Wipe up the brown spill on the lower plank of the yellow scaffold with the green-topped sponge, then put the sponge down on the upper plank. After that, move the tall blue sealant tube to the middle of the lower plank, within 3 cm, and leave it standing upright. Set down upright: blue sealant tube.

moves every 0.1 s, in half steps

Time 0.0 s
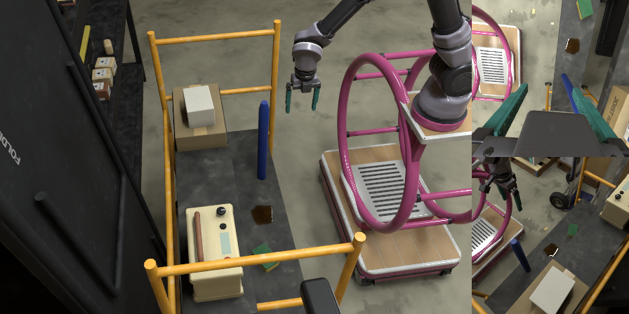C548 R555747528500600500401500487080e622613526

R503498501
R502508495500506500500
R502522484499516503500
R503542469499532503500
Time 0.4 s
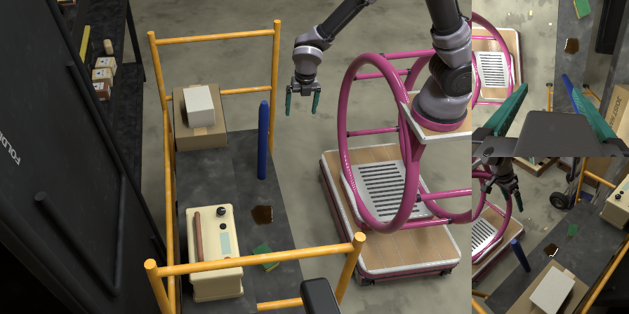C548 R555750525499600500400499494080e620613525

R505562455499546503500
R505576444499556503500
R506584439498562505500
R505586438498564505500
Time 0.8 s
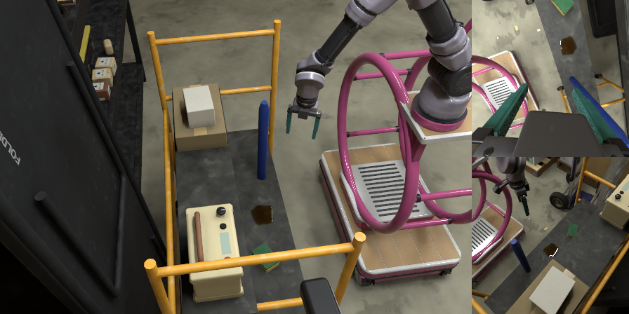C548 R556767514497600500406497535080e612620515

R504588436498564505500
R502586436498564505500
R502586435498564505500
R498584436500564504500
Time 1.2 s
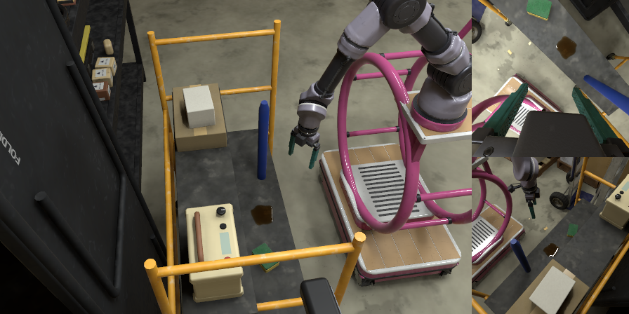C548 R556783502494600500428496569080e602632500

R494584436500564504500
R489580435499564507500
R485578437499564507500
R482574434498564505500
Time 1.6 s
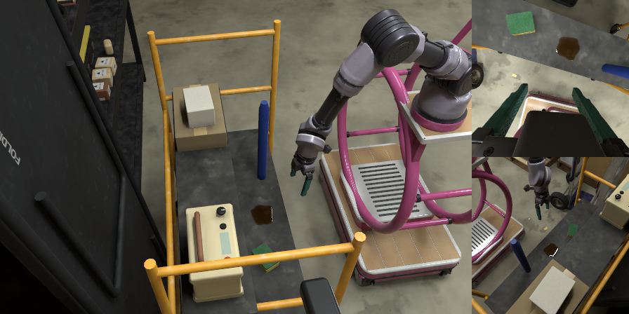C548 R553803486492600504472494596080e597648482

R476574434498566505500
R471572434498566505500
R467570434498564505500
R460566434498564505500
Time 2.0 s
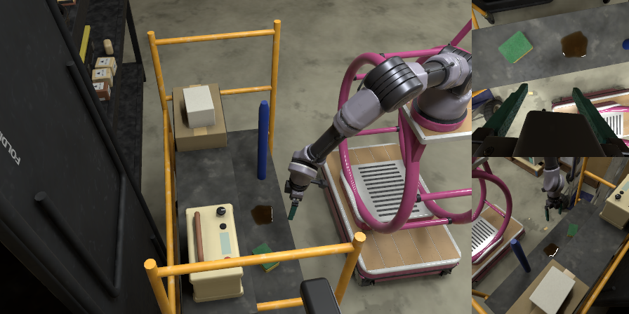C548 R546818472491599507519495598080e599668462

R458564433499564507500
R453562433499564507500
R448560435498564505500
R445554438496562506500
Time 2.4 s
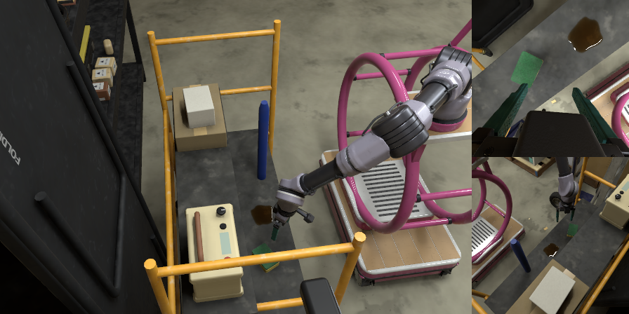C548 R536832458492599510562497579080e606693446

R446548442498558505500
R457536453498546505500
R470526469498532505500
R483512483497518503500
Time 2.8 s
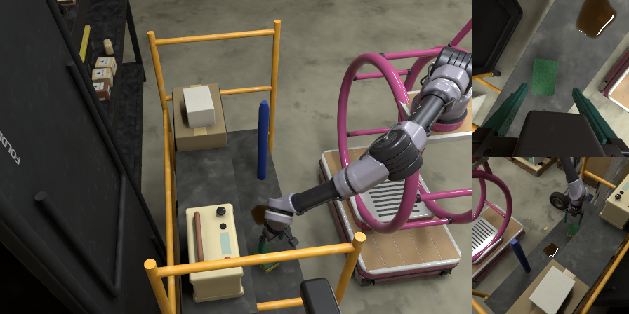C548 R528840449492599512582499557080e607713443

hold
hold
hold
R501496502500500500500
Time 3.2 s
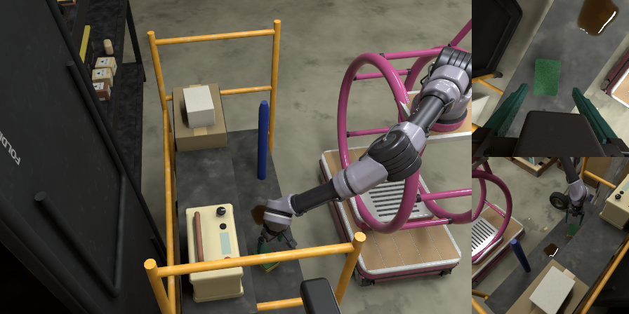C548 R527840449492599511583500556080e607714444

R501500502
R497516499
R495536498501500502500
R492558497
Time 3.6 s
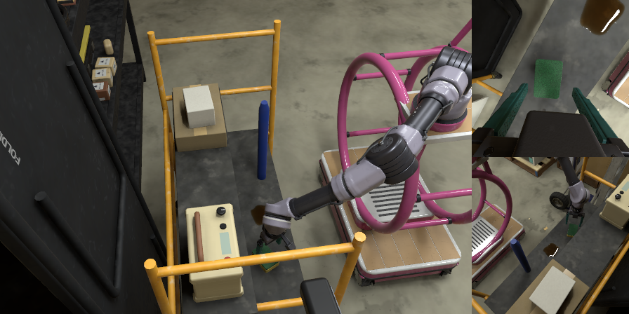C548 R526845448492599512583500556080e606718445

R492570497503500501500
R494568502
R498558505501500502500
R497540508
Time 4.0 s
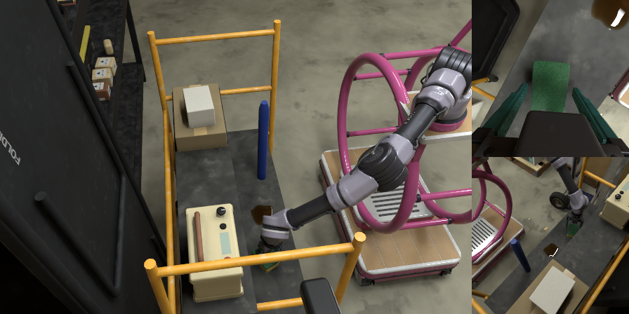C548 R525859448492599514583499556080e605733449

R497528503498500501461
R499514503
R501504502
R501498502
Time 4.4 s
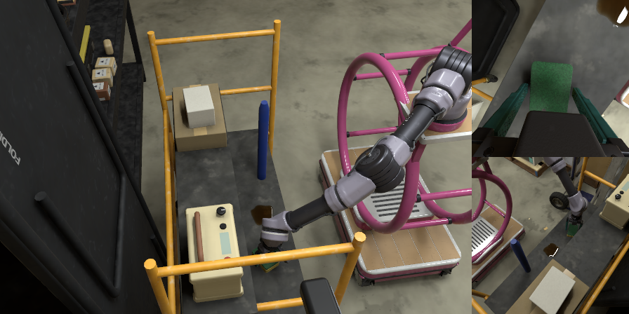C548 R525862449492599513583500556066e604736451

hold
hold
hold
hold
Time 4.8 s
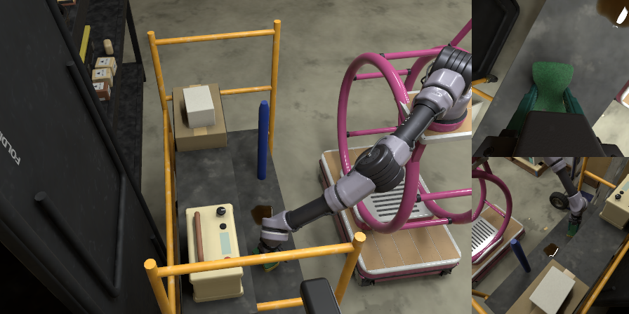C548 R525862449492599513583500556043e604736451

hold
R501482502500496500500
R500468504500488500500e507472484
R501460519501472502500
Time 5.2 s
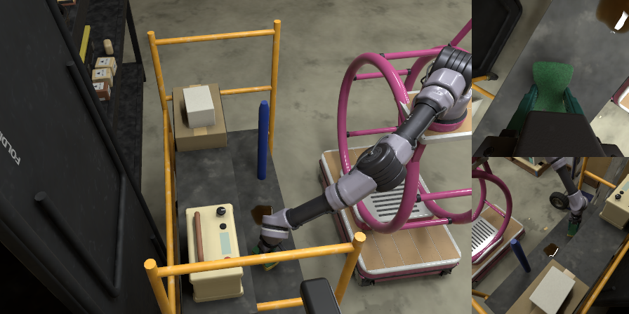C548 R524858449491599512579500561043e604733450

R505464539500458500500
R506474564500448500500
R508488585500442500500
R512496594500440500500
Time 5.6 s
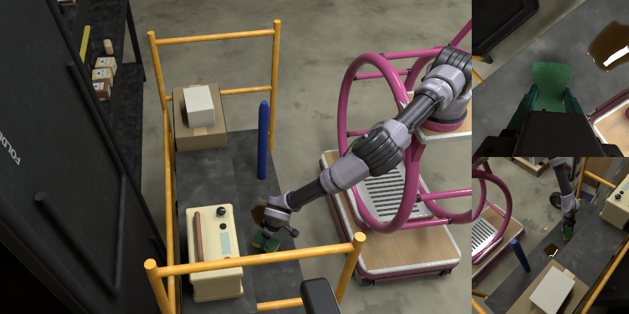C548 R526855464486599508551500586043e598719452

R512498594500440500500
R512502588500440500500
R510508578502444499500
R507520549499454498500
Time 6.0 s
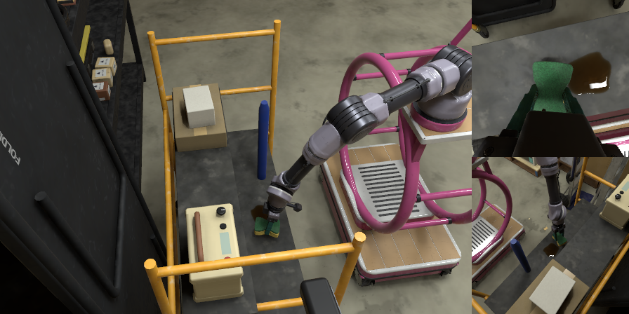C548 R528856480484599503512499599043e582706472

R505532522499464498500
R503534507500480500500
R503528501500492500500
R501514504
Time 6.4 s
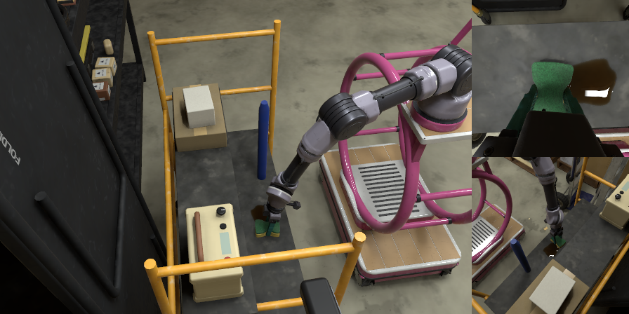C548 R528863482485599500499500600044e578710480

hold
hold
R505502517
R507502534
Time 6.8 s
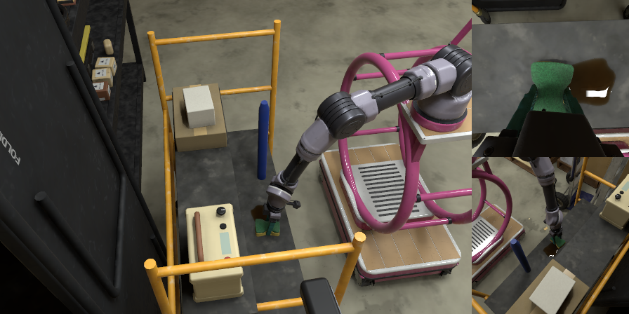C548 R528863483485599500499500600043e577711481

R508500551
R507500555
R504502559
R504502559
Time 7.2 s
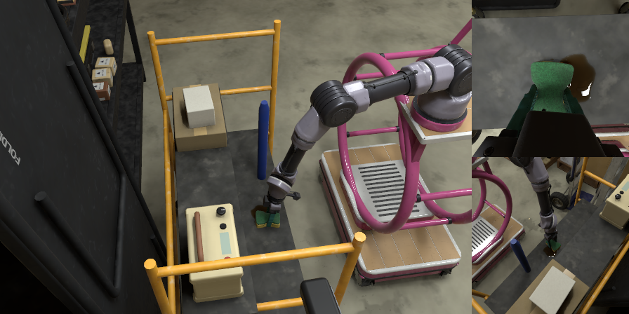C548 R529863494485599500499500600043e572709492

R502500559
R502500558
R502500558
R502500558
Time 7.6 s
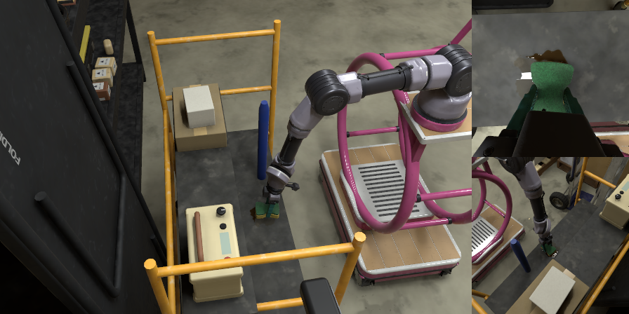C548 R529863505485599500499500600043e569707503

R497500557
R489502552
R472502533
R461500509
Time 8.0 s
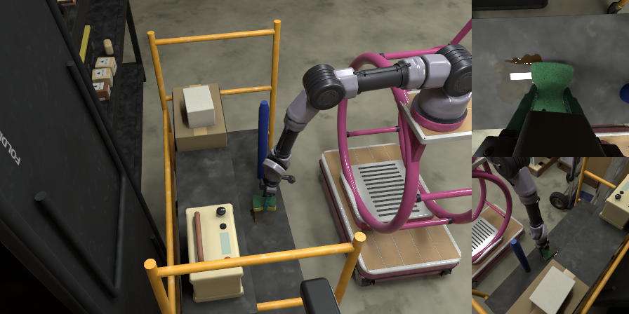C548 R525863513485599500499500600043e567708511

R466500479
R480500461
R494500448
R499500444
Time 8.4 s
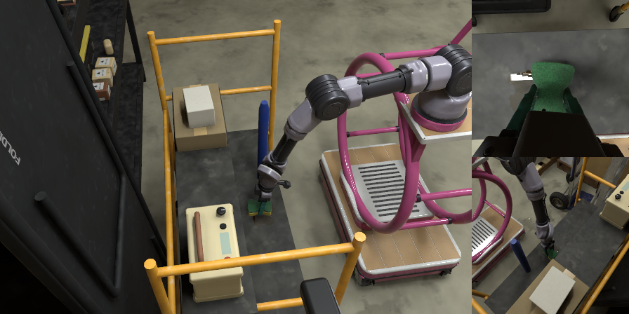C548 R521863505485599500499500600043e569711501

R501500444
R503500443
R504500445
R502500445
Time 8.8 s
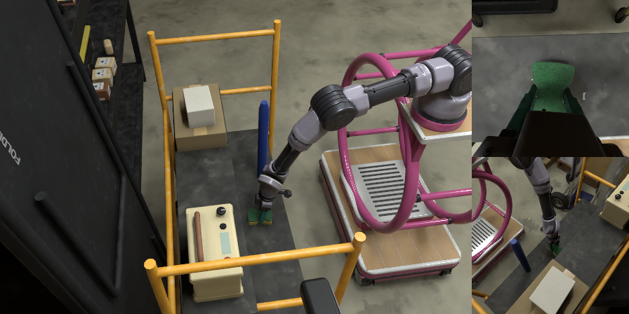C548 R521863494485599500499499600043e573712491

R503502443e523516445
R504502445e526518446
R504500451
R502500462
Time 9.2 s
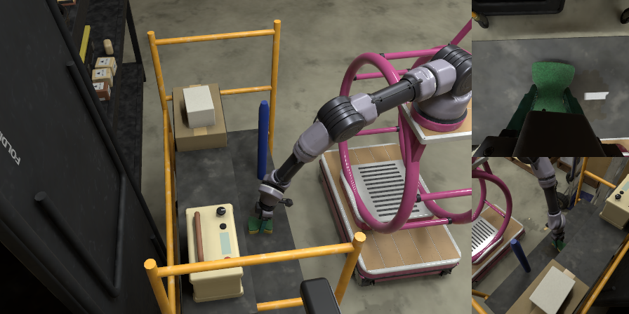C548 R521863485485599500499499600043e577714481

R501500476
hold
hold
hold
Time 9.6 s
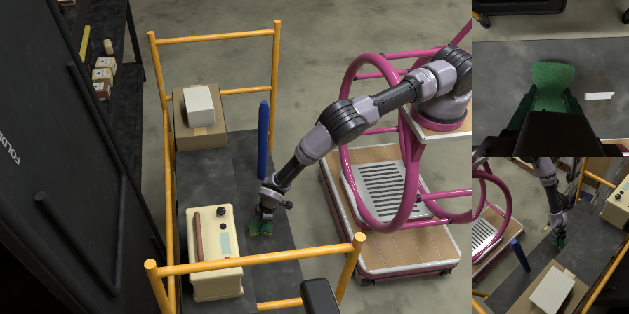C548 R521863482485599500499499600043e578715479

R504484499
R504462499
R501434502
R500414504
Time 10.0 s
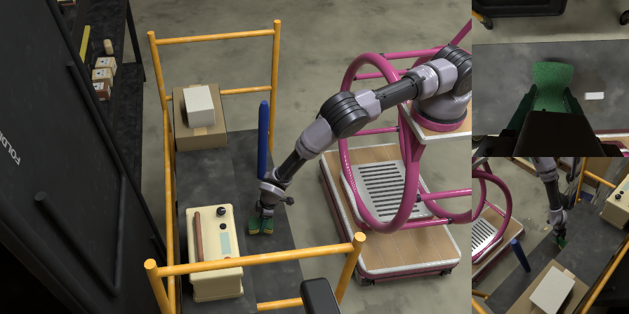C548 R521854482485599500499500600043e578708479

R501400508
R504394509
R503392514
R503390512
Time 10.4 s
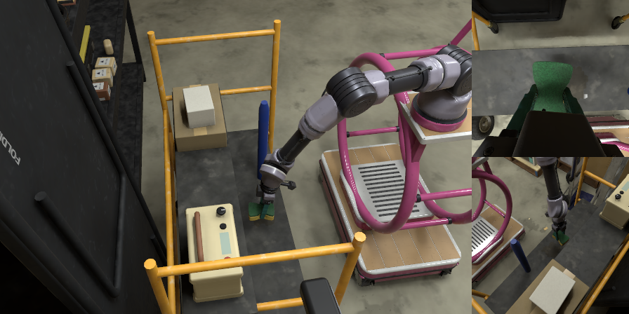C548 R521833484484599500499500600043e580688479

R503390514
R504392511
R503392514
R502390514e538424493
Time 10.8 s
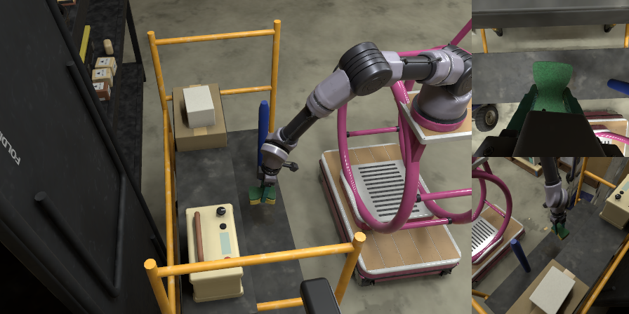C548 R522810486485599500500500600043e586669480

R501392513
R496394510
R480396510
R463404509
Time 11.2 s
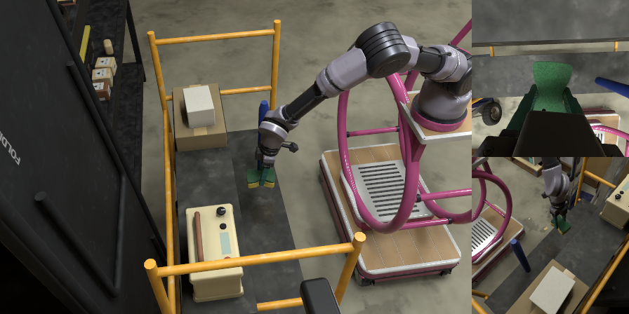C548 R519789488485599500500500600043e593655479

R437422504
R418442499
R403466496
R398482494
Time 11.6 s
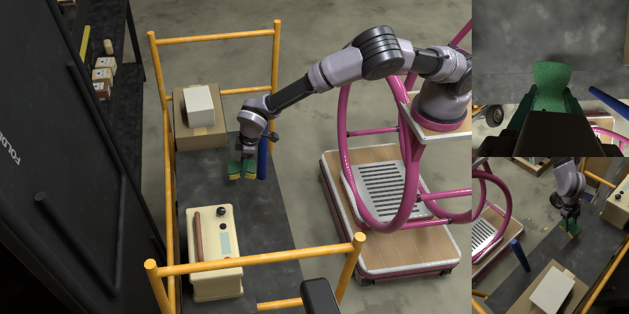C548 R501779488485599500500500600043e591658480

R396494494
R397500492
R407516494
R424534494
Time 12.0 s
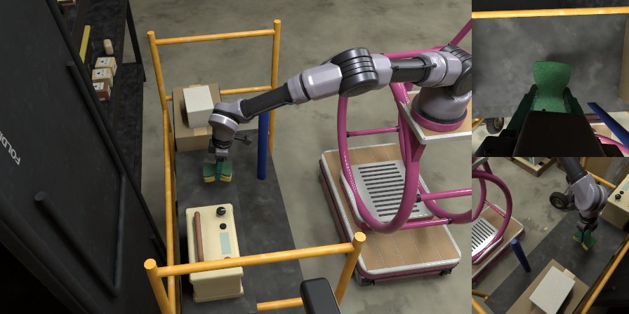C548 R481781486486599501500499600043e581676485

R455548496
R480550499
R496540500
R499528503499500503537
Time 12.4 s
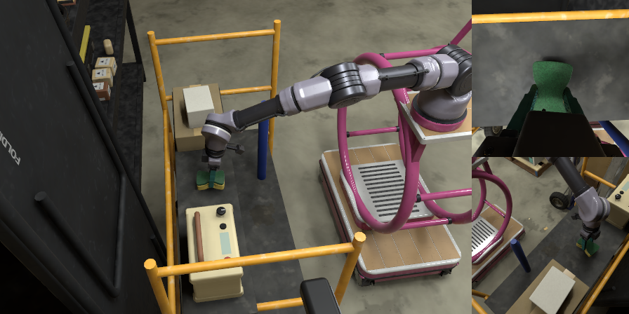C548 R476791485485599500500500600043e576689488

R501514502
R503504501
hold
R503500501
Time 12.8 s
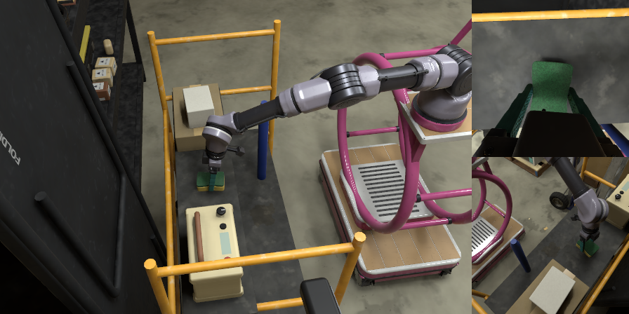C548 R476792485485599500500500600076e575690488

hold
hold
hold
hold
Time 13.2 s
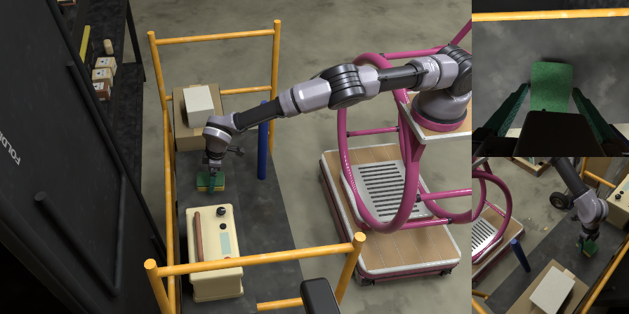C548 R476792485485599500500500600080e575690488

hold
hold
R503494503
hold
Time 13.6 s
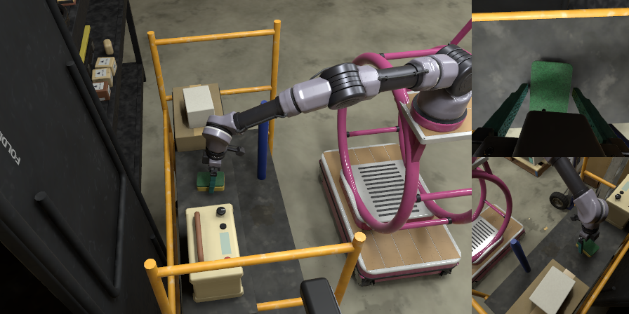C548 R476792486485599500500500600080e575690488

R503494501
hold
hold
R503480501
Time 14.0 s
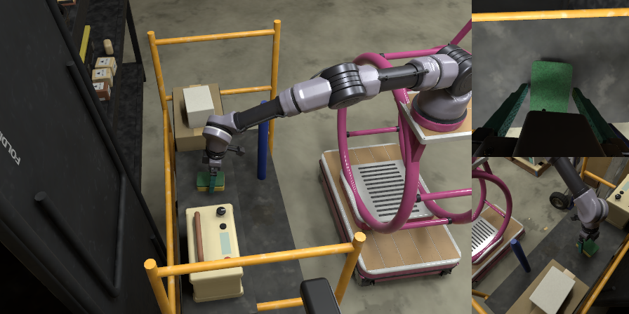C548 R477792486485599500500500600080e576689488

R505460502
R509434505
R516422513501500497500
R527416534500500496500e518438501
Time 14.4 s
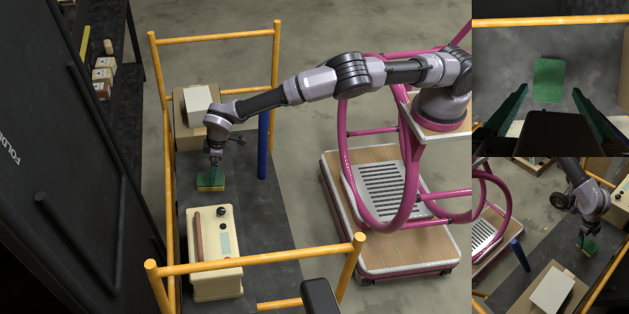C548 R479778487485599500500500600080e578680487

R538424556500500494500
R546434572500500494500
R549444579500500494500
R550448581500500496500
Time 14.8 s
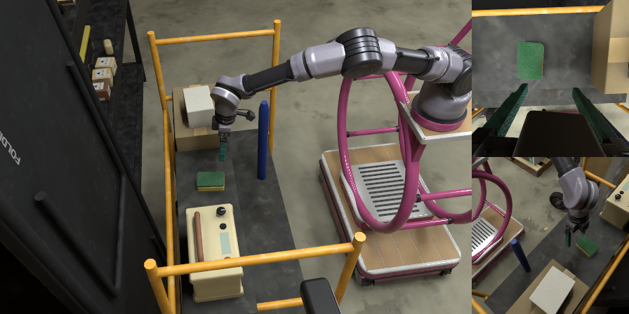C548 R488766502489599500500500600080e583664491

R551450583500500496500
R554452580500500494500
R555454583501500493500
R558458585501500493500
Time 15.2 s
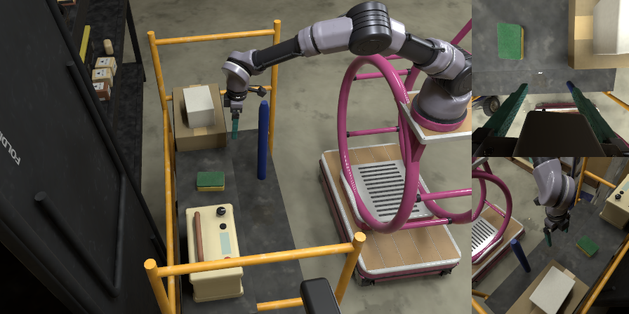C548 R497757516492600500499500600080e588651498

R560464584
R560468586500500496500
R564472584500500494500
R567478585500500494500
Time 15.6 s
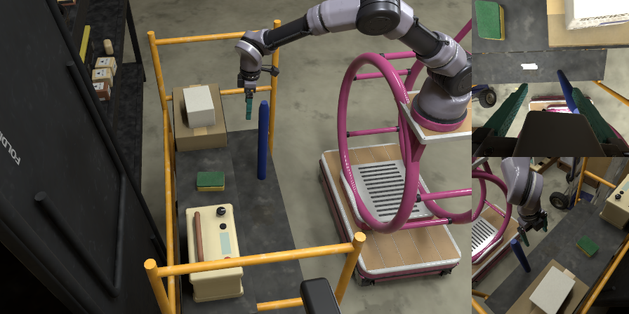C548 R509751534495600500499500600080e593640505

R568482583500500494500
R562486574
R557492566502500495500
R544496549
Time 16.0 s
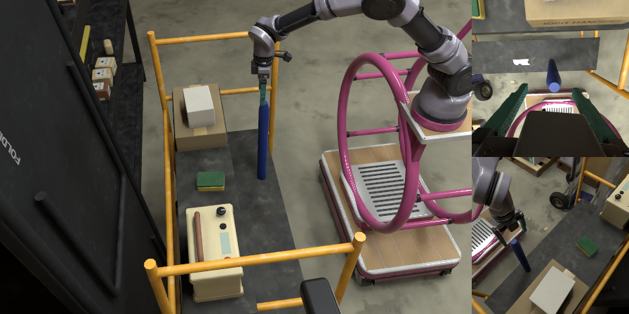C548 R523749550499600500499500600080e597633513

R531496533
R516496517499500498500
hold
hold
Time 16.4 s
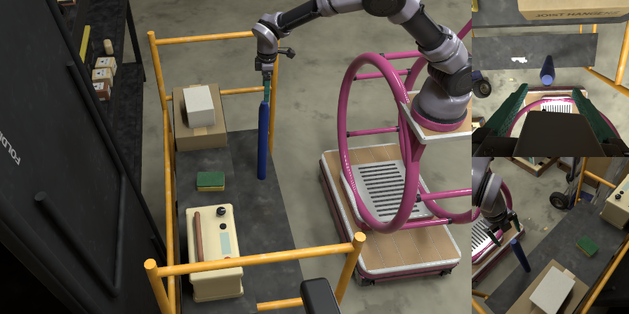C548 R526748553500600500499500600080e598632515

hold
R501514497
R500534494
R499558492
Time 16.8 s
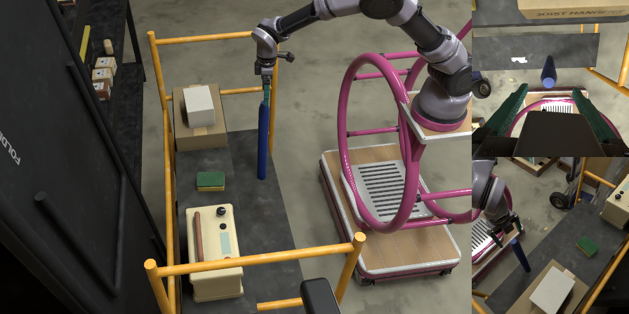C548 R526753552500600500499500600080e597633514

R500572496
R501580497
R502580499e464544497
R503570501
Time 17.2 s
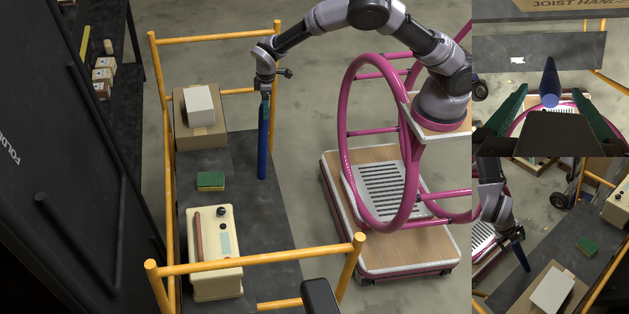C548 R525768552501600500499500600080e590641514

R503558501
R503540503
R503528501500500500460
R501514502501500502460
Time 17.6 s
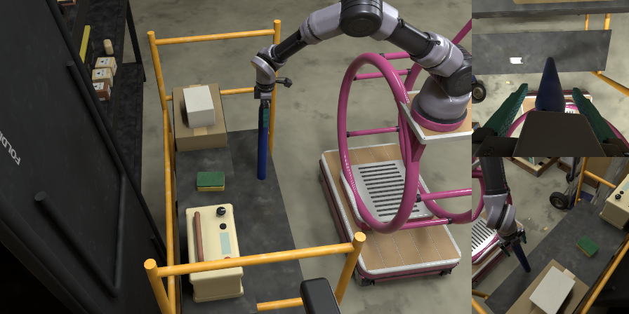C548 R526778552501600500499500600080e586647515

R500508500500500500460
hold
hold
hold
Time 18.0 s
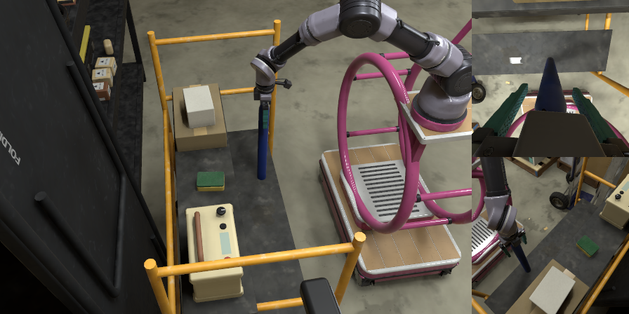C548 R525779552501600500499500600066e585648515

hold
R503498501501500502460
R503498501501500502490
R503498501500500500490
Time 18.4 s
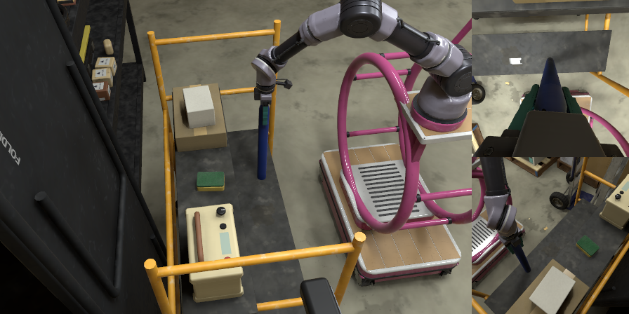C548 R526779551500600501499499600040e585648515

R501498502500500500490
hold
R501496504500500500500
hold
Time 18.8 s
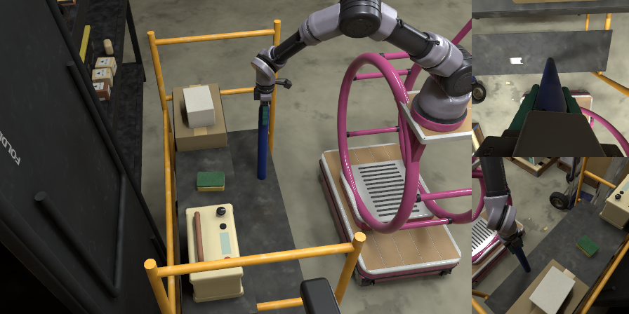C548 R525779552500600500499500600040e585648515

R503496501
hold
hold
hold
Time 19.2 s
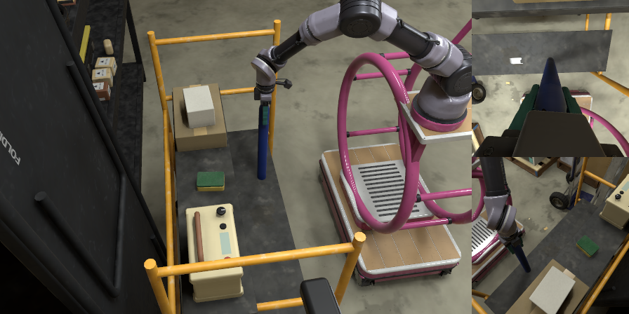C548 R526779552500600500499500600040e585648515

R501484502
R502470499
R501460487
R501458470
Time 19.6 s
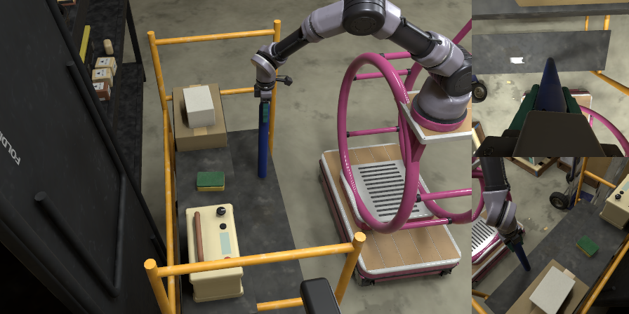C548 R526775551501600500499500600040e587645514

R498470447
R500484431
R499496418
R498494415
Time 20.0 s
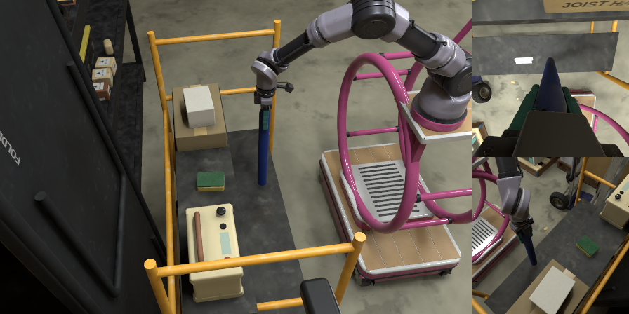C548 R525772535500600501499499600040e590643506

R497496413
R500494414
R500496414
R500496414
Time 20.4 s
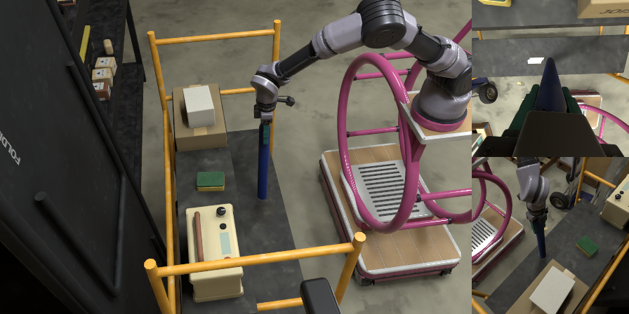C548 R524772519500600500499500600040e594643495

R499498418
R501500426
R499510444
R498522464e496524474
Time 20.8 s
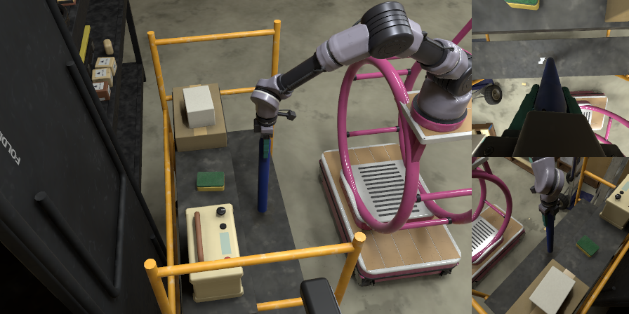C548 R524773503500600500499500600040e596645487

R500524485
R503520497
R503514501
R503512501
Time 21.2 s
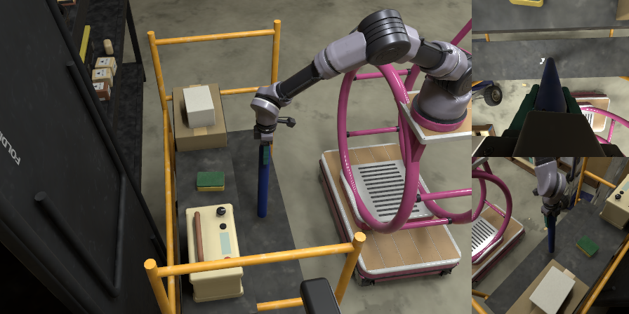C548 R524779501500600500499500600040e594649485

hold
hold
hold
R501502502500500500540
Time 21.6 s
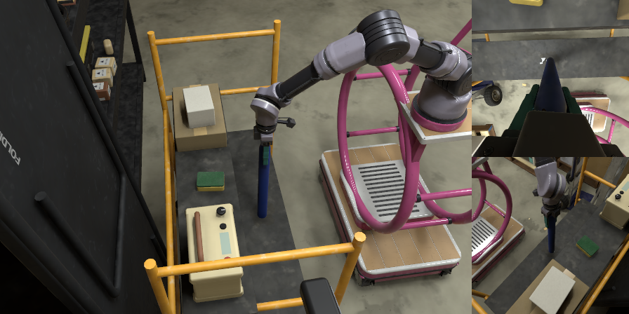C548 R524779501500600500499500600040e594650485

hold
R503502501
hold
hold
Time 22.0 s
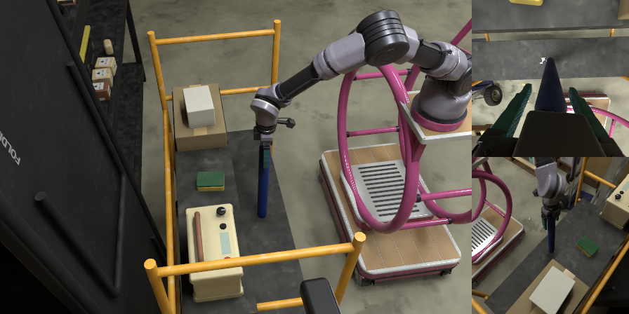C548 R524780501500600500499500600079e594650485

hold
R501494504
R501480502
R501464502
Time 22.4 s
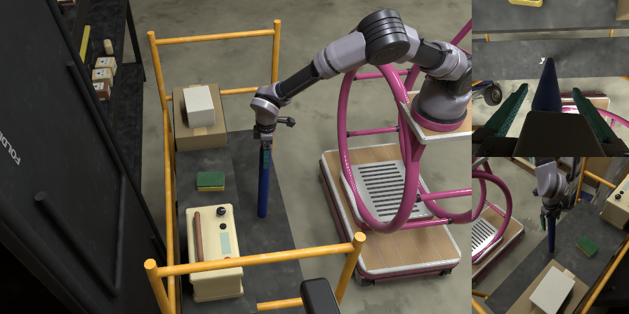C548 R524778501500600500499500600080e594649485

R503442501
R503424501
R503408501
R503402501
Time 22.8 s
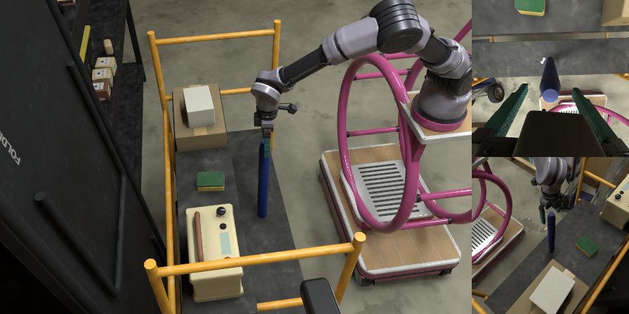C548 R524762501500600500499500600080e600641486

R508400503
R517402504
R527414504
R535430505
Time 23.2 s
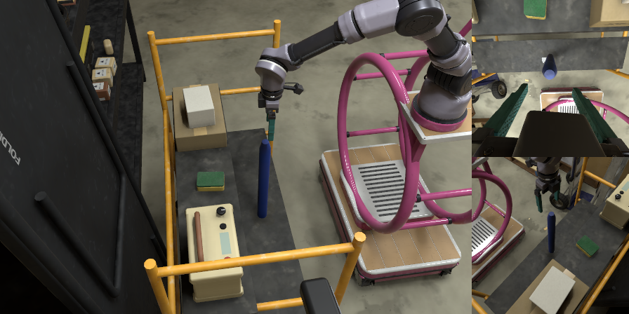C548 R528743502500600500499500600080e609631489

R530452505
R521466504
R512484504
hold
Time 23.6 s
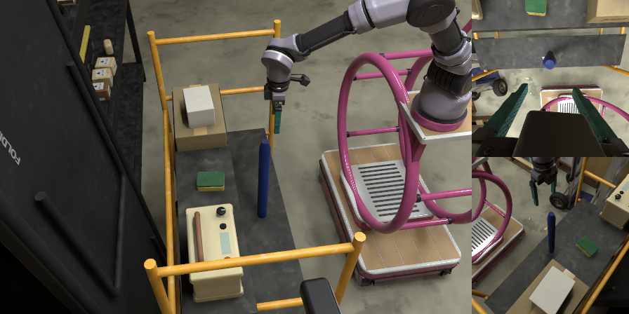C548 R531738502500600500499500600080e615625490

R503498501
hold
hold
hold
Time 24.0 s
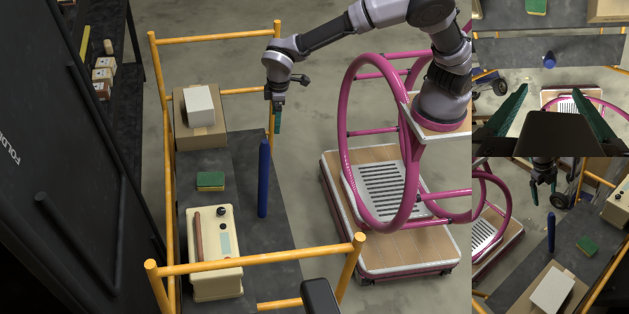C548 R531738502500600500499500600080e615625490

hold
hold
hold
hold
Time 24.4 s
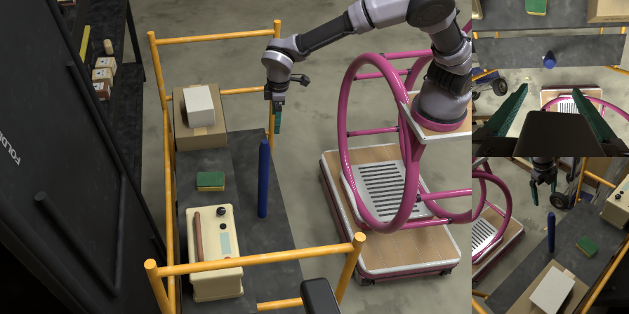C548 R531738502500600500499500600080e615625490

hold
hold
hold
hold
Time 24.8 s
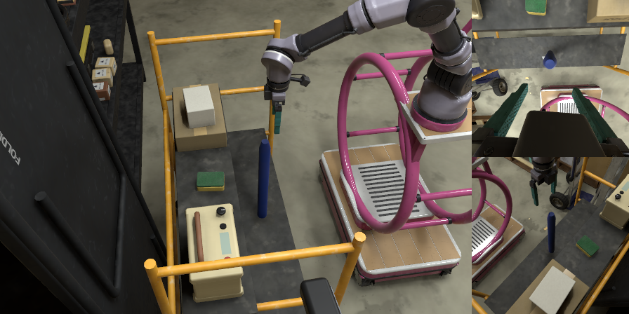C548 R531738502500600500499500600080e615625490

hold
hold
hold
hold
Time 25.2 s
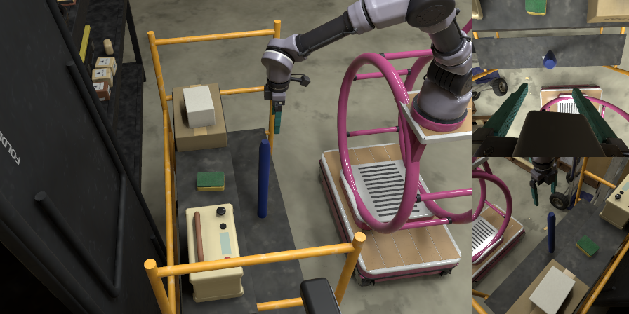C548 R531738502500600500499500600080e615625490

done
